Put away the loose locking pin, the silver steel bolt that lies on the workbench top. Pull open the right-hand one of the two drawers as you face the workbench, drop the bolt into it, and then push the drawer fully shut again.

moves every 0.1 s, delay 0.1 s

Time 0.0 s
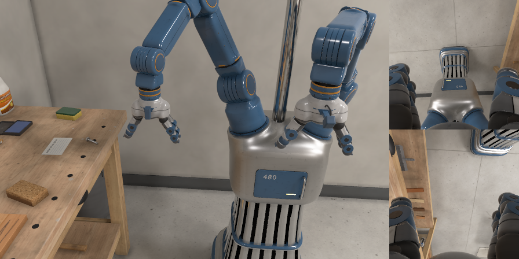C528 R470618464500600500600500493115t500428616i515570617m485570617e503534527 L568595413500600500400500507115t500572616i515429617m485429617e606545481

hold
R496507503500500505500t500505500i500494500m500494500
R490518506501500512500t500511500i500488500m500488500
R484527508502500519500t500511500i500489500m500489500
R481533510502500524500t500510499i500490499m500490499
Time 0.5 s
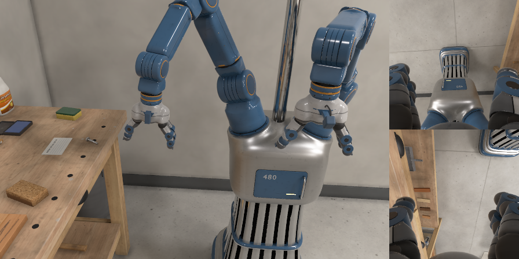C528 R467624465488599501599512493104t500435617i515562618m485562618e503534527 L568595413500600500400500507115t500572616i515429617m485429617e606545481

R479537511502500526500t500510499i500490499m500490499
R479539511502500527500t500511500i500489500m500489500 L500499501
R478539511502500528500t500511500i500488500m500488500
R478539511502500528500t500512500i500488500m500488500
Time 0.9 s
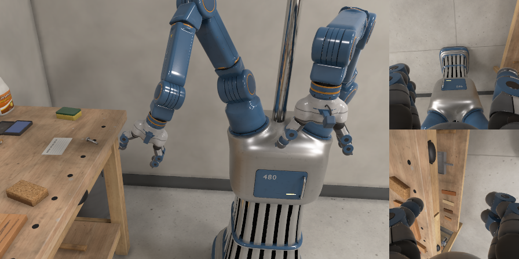C528 R457640470451587505587550494081t500447616i515551617m485551617e501536520 L568595413500600500400500507115t500572616i515429617m485429617e606545481

R478540512502500528500t500511500i500488500m500488500
R476543512502500530500t500511500i500488500m500488500
R473546512502499532500t500512500i500488500m500488500 L500500500
R472548513501499533500t500512500i500489500m500489500e481585432
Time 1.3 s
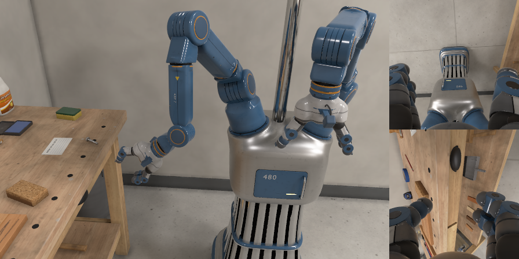C528 R447659476419558508558582496055t500460616i515538618m485538618e495550497 L568595413500600500400500507115t500572616i515429617m485429617e606545481

R471548514501499534500t500505499i500496499m500496499e484599443
R472546514502499532500i500499500m500499500e489604459
R474544514502499530500t500502499i500498499m500498499
R475541514502500528500t500511497i500491498m500491498
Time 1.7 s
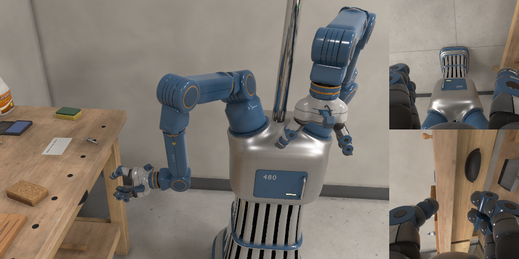C528 R434679481401514508514599499042t500467616i515531617m485531617e489590473 L568595413500600500400500507115t500572616i515429617m485429617e606545481

R474539515502500527500t500518493i500485495m500485495
R475537514502500525500t500500501i500499501m500499501
R476535513502500523500t500495503
R479530512502500520500
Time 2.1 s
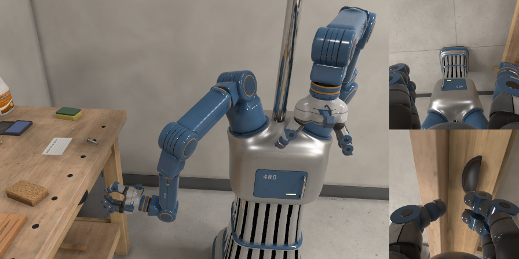C528 R423697486404475508475597502025t500476613i515523616m485523616e488630473 L568595413500600500400500507115t500572616i515429617m485429617e606545481

R483526511502500517500i500503501m500503501
R488519508501500513500t500498500
R494509505
hold
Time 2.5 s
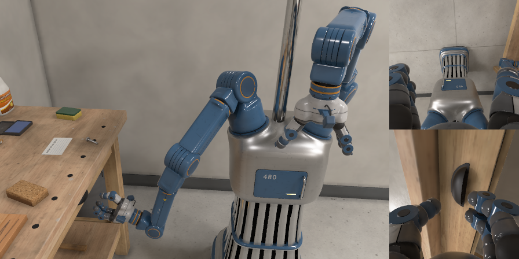C528 R416707490412453507454588504034t500471616i515528618m485528618e490658489 L568595413500600500400500507115t500572616i515429617m485429617e606545481

R500500500
hold
hold
R491495501
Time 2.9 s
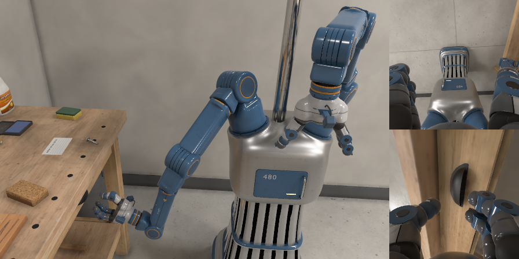C528 R416707490412454507454589504035t500470616i515528618m485528618e491659491 L568595413500600500400500507115t500572616i515429617m485429617e606545481

R482490501500500501500
R478489502
R479492502
R483494501
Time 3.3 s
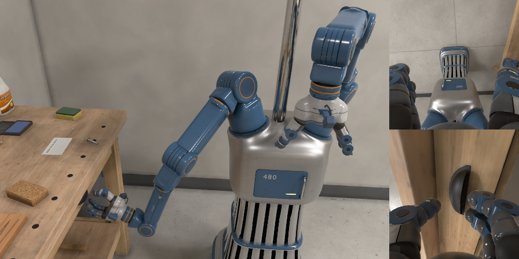C528 R408703491412453507453588504035t500470616i515528618m485528618e488659492 L568595413500600500400500507115t500572616i515429617m485429617e606545481

R487496501
R492497501
R498496501
R501493500
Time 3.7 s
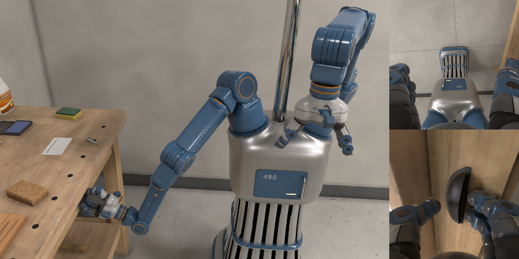C528 R404702491412453507453588504035t500470616i515528618m485528618e486659494 L568595413500600500400500507115t500572616i515429617m485429617e606545481

R501491499e494487492
R501490500e494485492
R501489501
R504492500
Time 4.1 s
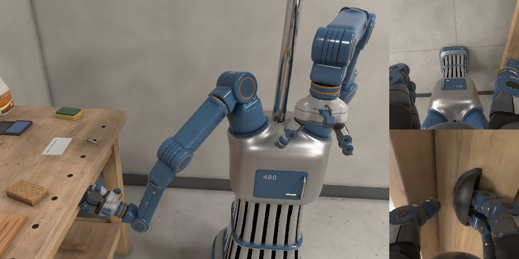C528 R404698491412453507453588504035t500470616i515528618m485528618e484654491 L568595413500600500400500507115t500572616i515429617m485429617e606545481

R507497499
R511500499
R518500499m500498499
R529501498i500495498m500496498
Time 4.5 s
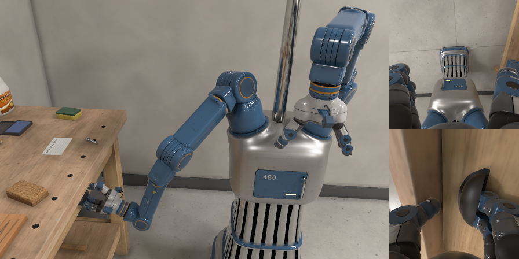C528 R406696491412452507453588504040t500470616i515533619m485533619e484651489 L568595413500600500400500507115t500572616i515429617m485429617e606545481

R540503496i500492497m500493497
R551503495i500491497m500491497e523493474
R557502495i500492497m500492497e536496468
R561501495500500499500i500493497m500493498e548500466
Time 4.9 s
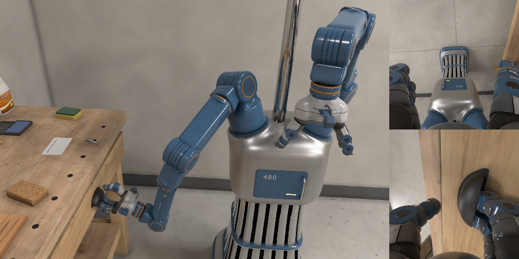C528 R423697490412453507453588504037t500470616i515530618m485530618e490648481 L568595413500600500400500507115t500572616i515429617m485429617e606545481

R563500495e551501470
R563500495e551502476
R561500495i499496499e547501482
R554500496e544501487
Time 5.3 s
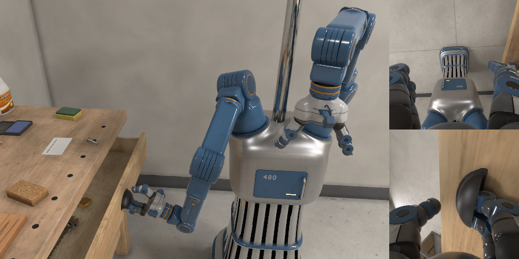C528 R449697488412453506454588504034t500470616i516527616m485526617e511648468 L568595413500600500400500507115t500572616i515429617m485429617e606545481

R545502497e537502492
R527508498i499498500m500499500
R511515501i499500500
R506515508i500502501m500502501
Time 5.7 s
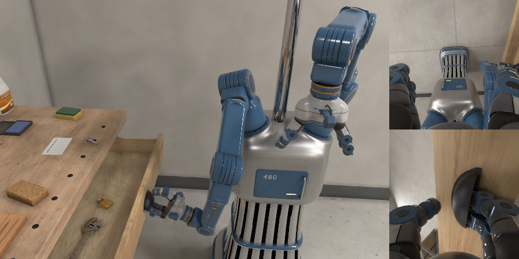C528 R465699486412453507453588504031t500470616i515524616m485524616e525649465 L569595413500600500400500507115t500572616i515429617m485429617e606545481

R508510517i500504501m500504501
R514503533
R517497545499501500500
R517489536492507499500
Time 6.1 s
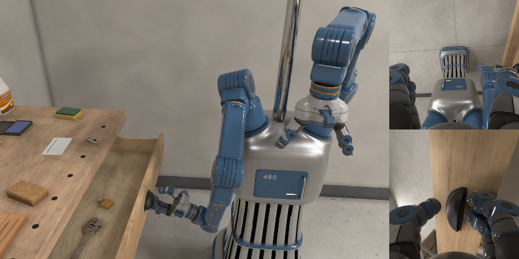C528 R470702497412453507453588504034t500470616i515527617m485527617e527655468 L568595413500600500400500507115t500572616i515429617m485429617e606545481

R516484520486512498500
R510489508489509499500
R503496502
R500499500
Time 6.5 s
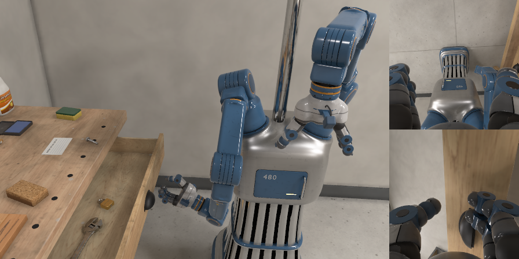C528 R475698505413457523455589497035t500470616i515528617m485528617e525649465 L568595413500600500400500507115t500572616i515429617m485429617e606545481

hold
hold
Rt500494503i501506503m500506503
Rt500480506i501519505m500519505
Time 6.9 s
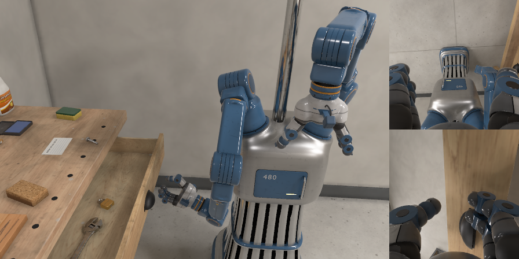C528 R475698505413457523455589496035t500470616i515528617m485528617e525649465 L568595413500600500400500507115t500572616i515429617m485429617e606545481

Rt500468503i500532503m500532503
Rt500466498i500534499m500534499
Ri500528495m500528495
Rt500485495
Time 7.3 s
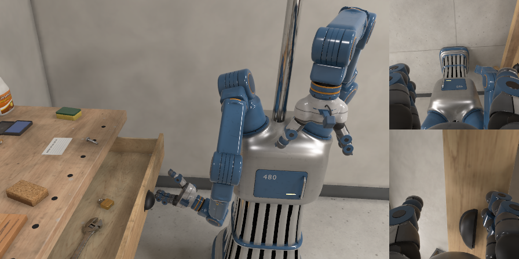C528 R475698505413457524455589496097t500439620i515558621m485558621e525649465 L568595413500600500400500507115t500572616i515429617m485429617e606545481

Ri500509497
hold
R501497502498501499500t500500499i500498499m500498499
R507481511488505497500t500507500i500491500m500492500e504473486
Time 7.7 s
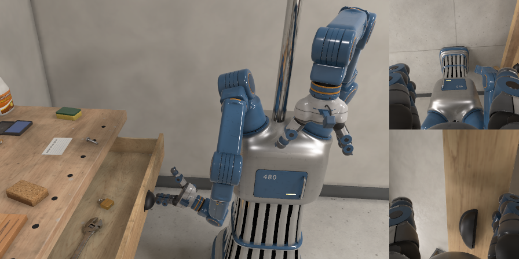C528 R475698505413457524455589496115t500429616i515571617m485570617e525649465 L568595413500600500400500507115t500572616i515429617m485429617e606545481

R513463520478509496500t500511500i500488500m500488500e502448477
R510450521472509496500t500511500i500489500m500489500
R501445518469507497500t500510499i500489499m500489499
R488443515467507499500t500510500i500489500m500489500
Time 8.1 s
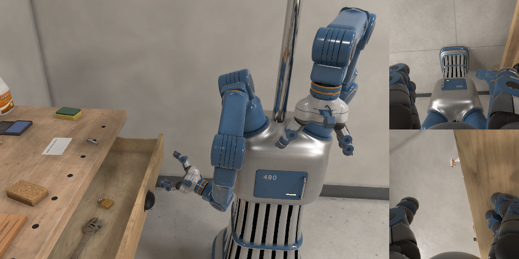C528 R479681512414474545459586471095t500440617i515558618m485558618e525629457 L568595413500600500400500507115t500572616i515429617m485429617e606545481

R476446513465508501500t500510500i500489499m500488499e472404508
R463458513465510501500t500511497i500488496m500488496e461409523
R451472514465512501500t500510496i500488494m500488494
R444485515464512500500t500512494i500487493m500487493
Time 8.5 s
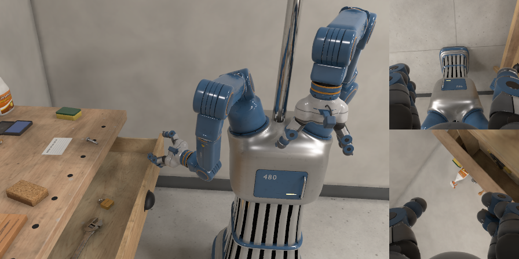C528 R466660518421503562453561437070t500452615i515544615m485544615e513589460 L568595413500600500400500507115t500572616i515429617m485429617e606545481

R443493516464510498500t500513493i500488495m500488495
R443496517464509497500t500512495i500488497m500488497e461448563
R444498517464509497500t500511497i500489499m500489499e466456568
R445499517464509498500t500510499i500494500m500494500e475465565
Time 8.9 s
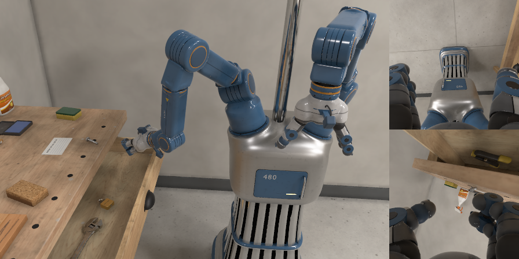C528 R441657525433540562442523422042t500466609i515531610m485530610e495562483 L568595413500600500400500507115t500572616i515429617m485429617e606545481

R446498516465508498500t500506500i500494500m500495500
R450497514467507498500t500506500i500495500m500496500
R454497513469507497500t500502499i500497499m500497499
R458497512471507498500t500507496i500494497m500494497
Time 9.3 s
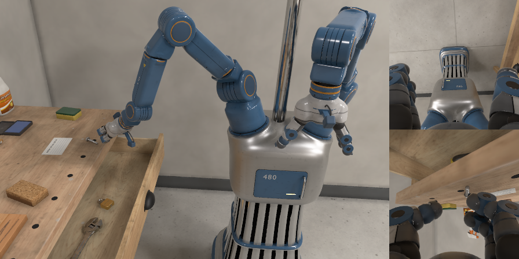C528 R418657532441570542432485428028t500474608i515524610m485524610e486551508 L568595413500600500400500507115t500572616i515429617m485429617e606545481

R465497510476505499500t500503499i500498499m500498499
R480498506486503499500t500505497i500496498m500496498
R493499501t500499502i500501501m500501501
R499499498499499500500
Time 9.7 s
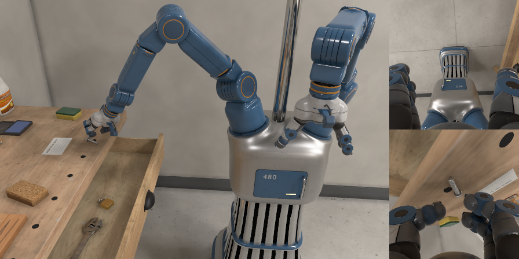C528 R406656536445580524426468440020t500478606i515521608m485521608e482550516 L568595413500600500400500507115t500572616i515429617m485429617e606545481

R500500499
hold
Rt500499500
R499500500
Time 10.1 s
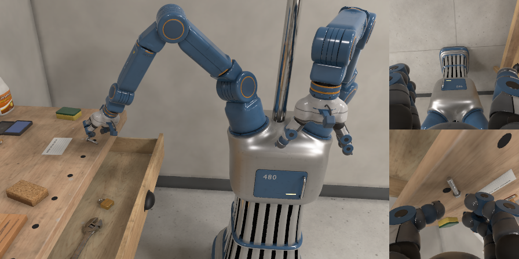C528 R406656536445580523427468440023t500476608i515522609m485522609e482550517 L568595413500600500400500507115t500572616i515429617m485429617e606545481

R493504503
R486508506500499500500
R484511506
R486511505500499500500
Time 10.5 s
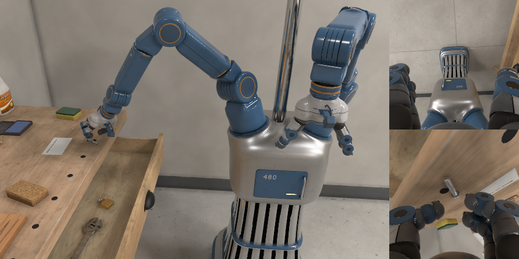C528 R402658537445580523427468439024t500476608i515522609m485522609e480553517 L568595413500600500400500507115t500572616i515429617m485429617e606545481

R492511503
R497511502
R499511501
R499509500
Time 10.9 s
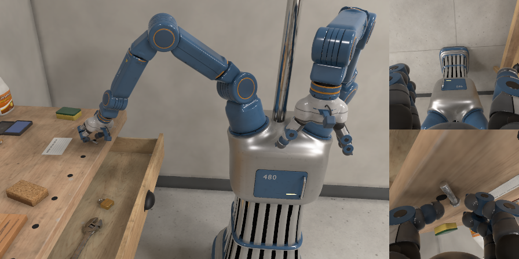C528 R399663538445580523428468439024t500476608i515522609m485522609e475557519 L568595413500600500400500507115t500572616i515429617m485429617e606545481

hold
R500501500
hold
hold
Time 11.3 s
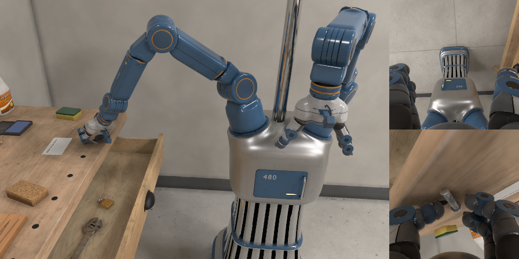C528 R399665538445580523428468439024t500476608i515522609m485522609e474559520 L568595413500600500400500507115t500572616i515429617m485429617e606545481

Rt500503500i500498500m500498500
R500501500t500505500i500495500m500495500
R500502500
Rt500505500i500495500m500495500
R500502500t500505500i500495500m500495500
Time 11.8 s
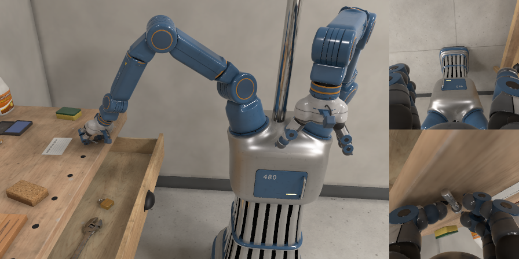C528 R399666538445580523428468439016t500480608i515519609m485519609e473559520 L568595413500600500400500507115t500572616i515429617m485429617e606545481

Rt500505500i500495500m500495500
R500501500t500504500i500494501m500495501
Rt500504501i500494503m500494503
Rt500504501i500494502m500493502
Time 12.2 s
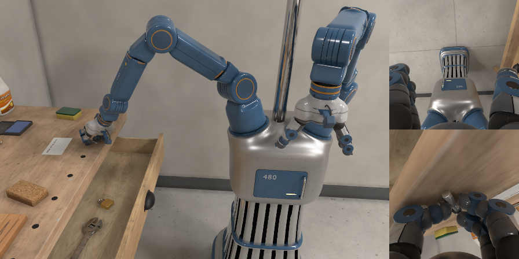C528 R399666538445580523428468439006t500486608i515513610m485514610e473559521 L568595413500600500400500507115t500572616i515429617m485429617e606545481

Rt500505500i501494500m500493500
R500499502t500501499i501499499m500498499
R500495502t500502497i501497498m500497498
R501489500
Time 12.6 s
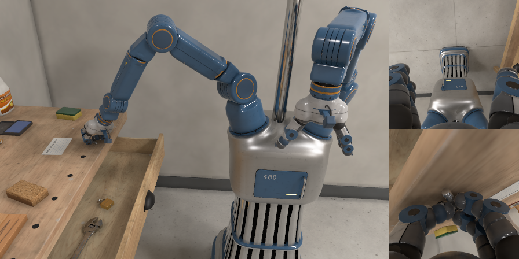C528 R399665538445580523428468439000t500489608i515510611m485508611e474559520 L568595413500600500400500507115t500572616i515429617m485429617e606545481

R504484499t500503498i499496499m500498499
R506482498m500498499
R506482498e514490486
R506484498e513493483
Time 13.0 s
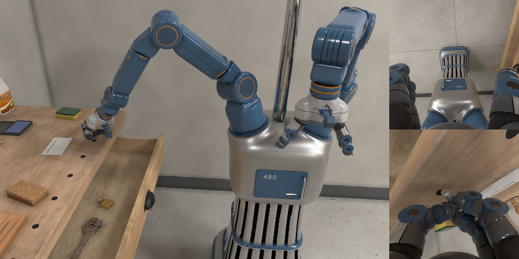C528 R401658537445580523428468439000t500489607i516509612m485506610e478555518 L568595413500600500400500507115t500572616i515429617m485429617e606545481

R505487498t500503498i498496497e511494487
R503492499e506496494
Rm500499500
hold
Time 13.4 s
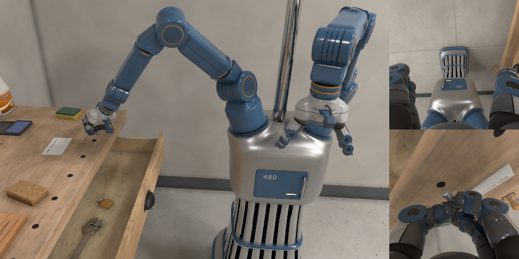C528 R403654537445580523428468439000t500489608i516509612m485506610e482552513 L568595413500600500400500507115t500572616i515429617m485429617e606545481

hold
R509501500499503497500e500492523
R518500499498505494500e503486537
R522497500498506493500t500504498i498495496m500499499e506486529
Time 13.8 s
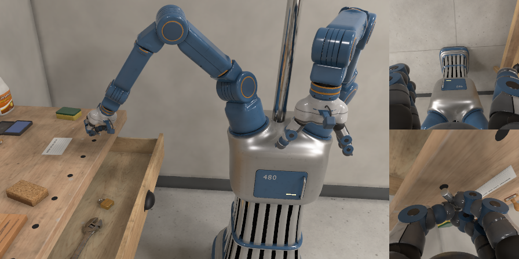C528 R405654536448582524425469442000t500489608i516509612m485505610e482551516 L568595413500600500400500507115t500572616i515429617m485429617e606545481

R526498498497507491500t500505497i498494496
R537500497496510487500t500504497i497494496
R547505496495513484500t500505497m500499499
R550518496494514483500t500505496i497493495m500498498
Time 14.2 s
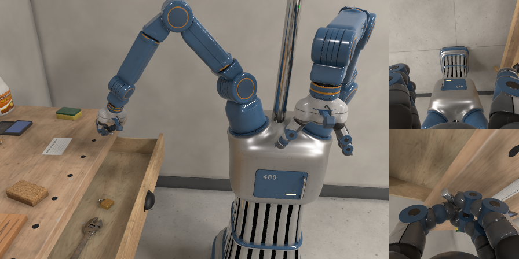C528 R419654536465590525414480453000t500489608i516509612m485505610e485545527 L568595413500600500400500507115t500572616i515429617m485429617e606545481

R544532497495512485500t500506495i497492494m500497498
R527542498497508491500t500507495i497491494m500497498
R511547499498504496500t500506496
R501551501t500506495i497491493
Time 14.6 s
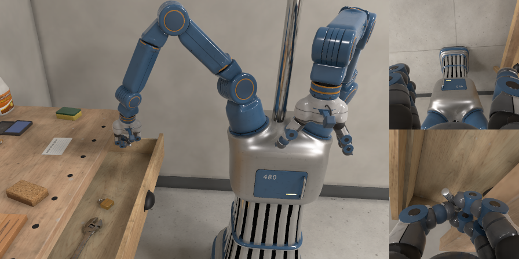C528 R434669534485596523406493468000t500490608i516509612m485504609e482548527 L568595413500600500400500507115t500572616i515429617m485429617e606545481

R496553502t501507494i497490492m500497498
R494553500500500500500
R494549500t501508494i497489491m500497497
R495542501
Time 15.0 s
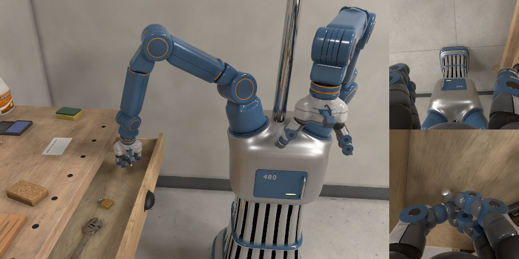C528 R433692534487596523405494469000t500490608i516509612m485503609e469565518 L568595413500600500400500507115t500572616i515429617m485429617e606545481

R497532501
R498516501
Rt501508494
Rt501506496i496491493m500498499
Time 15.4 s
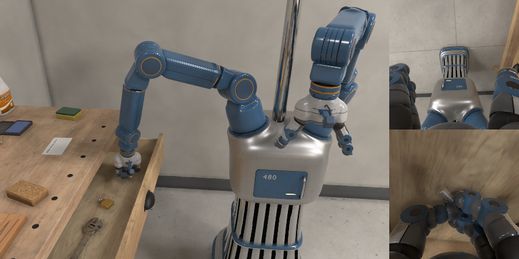C528 R431703535486596523405494469000t500491608i516508612m484503608e464578514 L568595413500600500400500507115t500572616i515429617m485429617e606545481

Rt501504498i495493495m500500501
Rt500502499i498496497
Rt500500499i499499499m500500499
R501500500t500499499i500501500m500500499
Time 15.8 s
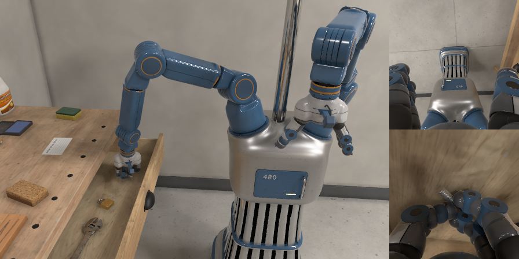C528 R431703535486596523405494468000t500491608i517508612m484503609e464578514 L568595413500600500400500507115t500572616i515429617m485429617e606545481

Rt500498499i500502500m500501499
Rt500498500i500503499m500502501
Rt500497500i500505499
Rt500493500i499508498m501510500
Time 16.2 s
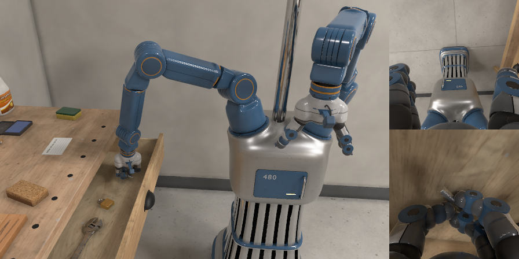C528 R431703535486596523405494468000t500489608i517510611m484504609e464578514 L568595413500600500400500507115t500572616i515429617m485429617e606545481

Rt500489500i499512499m501515502
Ri499509499m501515502
Rm500510501
hold
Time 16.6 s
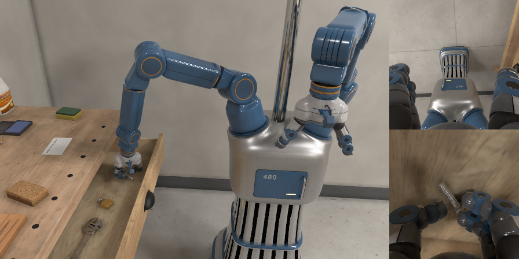C528 R431703535486596523405494468016t500479608i516520609m485517610e464578514 L568595413500600500400500507115t500572616i515429617m485429617e606545481

Rm500503499
hold
hold
R502481500
R503460500
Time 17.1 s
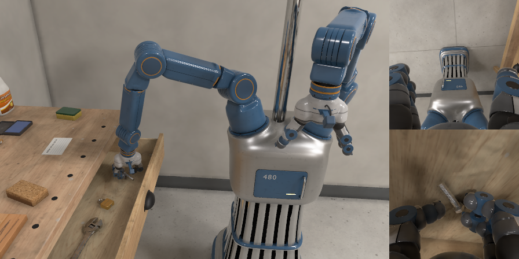C528 R431703535486596523405494468021t500477608i516521609m485521609e464578514 L568595413500600500400500507115t500572616i515429617m485429617e606545481

R505449500
R507447500501500500500
R511449497505501503500e531459500
R517457495510503506500e535467481
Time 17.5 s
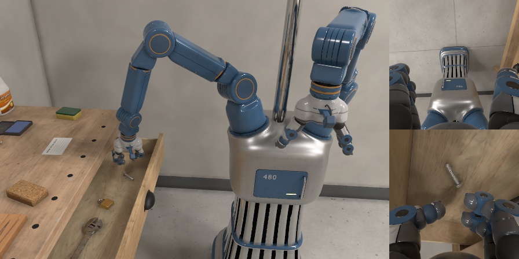C528 R433683534486596523405493468021t500477608i516521609m485521609e473560520 L568595413500600500400500507115t500572616i515429617m485429617e606545481

R525474491513504509500e532483462
R529490488514504510500e527497452
R529497487515503511500e526506447
R533499487517503512500e530514442
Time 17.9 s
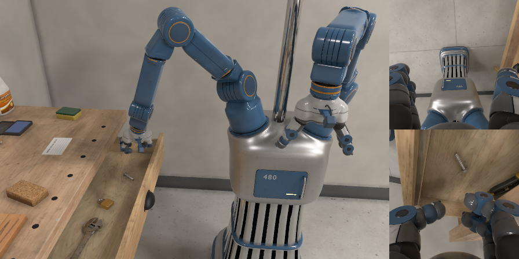C528 R444671531476589539405487471021t500477608i516521609m485521609e486551506 L569595413500600500400500507115t500572616i515429617m485429617e606545481

R545501482520504515500e540524432
R555506480521504518500e551538426
R557516484520501519500
R551527493516497519500e557569437
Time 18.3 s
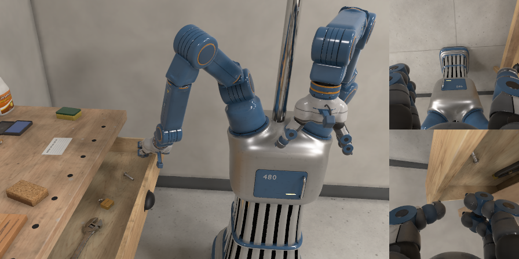C528 R463672523461567563408474470021t500477608i516521609m485521609e504561478 L568595413500600500400500507115t500572616i515429617m485429617e606545481

R533542507509491517500e540582453
R514553518504486514500e522592469
R498558523500485511500e522598483 Le500500501
R485553521497486509500e521592496
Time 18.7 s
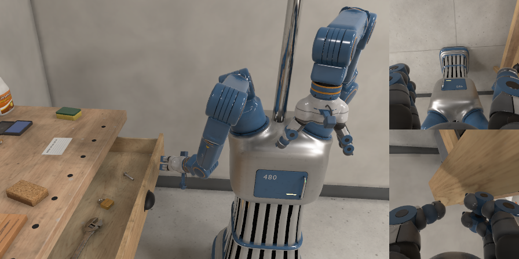C528 R478689525438543566422457454021t500477608i516521609m485521609e522597456 L569595413500600500400500507115t500572616i515429617m485429617e606545481

R468538516497489506500
R452522511498493503500
R442510507
R433503505m501502502
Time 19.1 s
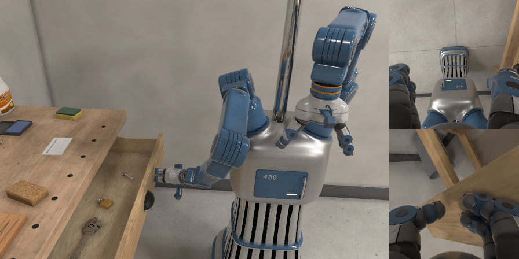C528 R466706532424537553436449443019t500477608i515518608m484519608e524627457 L569595413500600500400500507115t500572616i515429617m485429617e606545481

R432500505i501503502m501503502
R434499505i501503502e449494518
R435498505i501503502m501503502
R438498505i501504502
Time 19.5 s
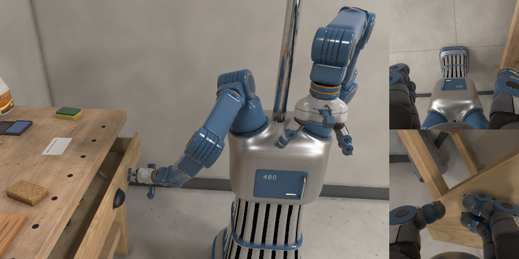C528 R437707534423537552436448443020t500477608i515519608m485520609e505628463 L568595413500600500400500507115t500572616i515429617m485429617e606545481

R447498504
R459499503
R471499502m500501500e486504511
R479499502m500500499e492504507
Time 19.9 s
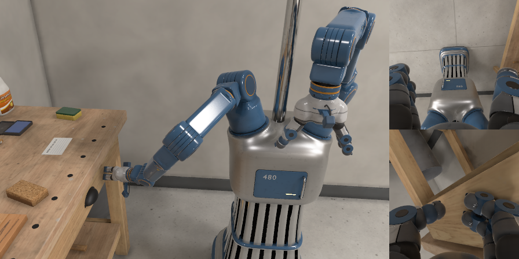C528 R414707536424537553436449443022t500477608i516522610m485522610e491628471 L568595413500600500400500507115t500572616i515429617m485429617e606545481

R485500501i499501501m499499499
R489500501
Ri499499500
R505500500
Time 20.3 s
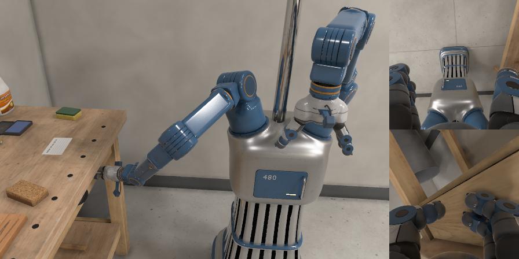C528 R407707536424537552436449443022t500477608i515523610m485521609e488629474 L568595413500600500400500507115t500572616i515429617m485429617e606545481

R522500499i500499499
R538500497
R549497496e526494481
R552494496e529493480
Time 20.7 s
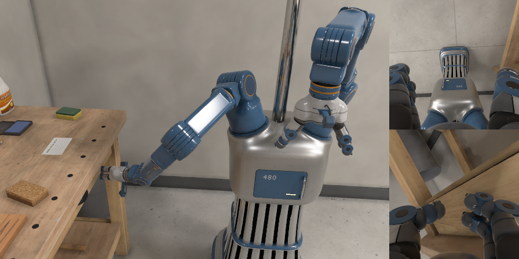C528 R415707535423538552436449443022t500477608i515522610m484521609e491628470 L568595413500600500400500507115t500572616i515429617m485429617e606545481

R547491497
R537491498e514487490
R519494499e505491496
R505498500e501497499
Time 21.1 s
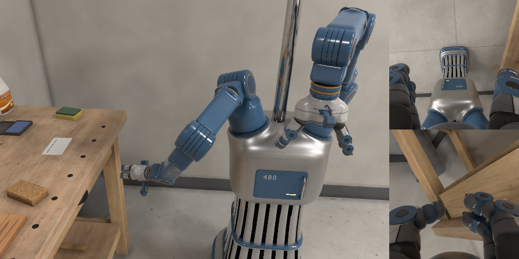C528 R436704534423538552436449443022t500477608i515521609m484521609e501623463 L568595413500600500400500507115t500572616i515429617m485429617e606545481

R500500501e499501501
hold
hold
hold
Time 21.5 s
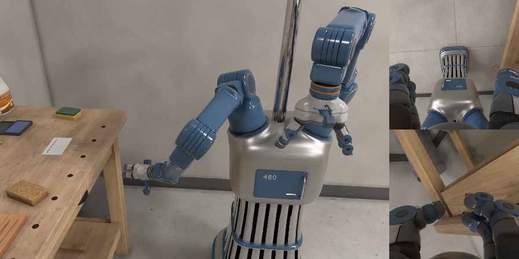C528 R437703534423537552436449443022t500477608i515521609m484521609e502622463 L568595413500600500400500507115t500572616i515429617m485429617e606545481

hold
hold
hold
hold
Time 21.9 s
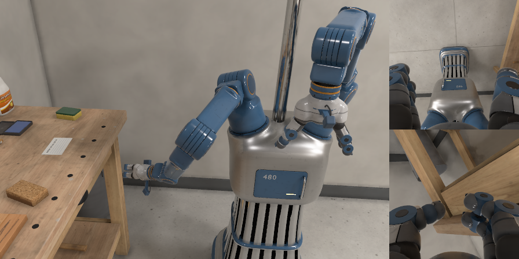C528 R437703534423538552436449443022t500477608i515521609m484521609e502622463 L568595413500600500400500507115t500572616i515429617m485429617e606545481

hold
hold
hold
hold
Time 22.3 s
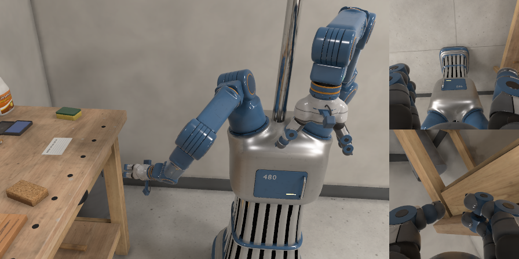C528 R437703534423538552436449443022t500477608i515521609m484521609e502622463 L568595413500600500400500507115t500572616i515429617m485429617e606545481

done
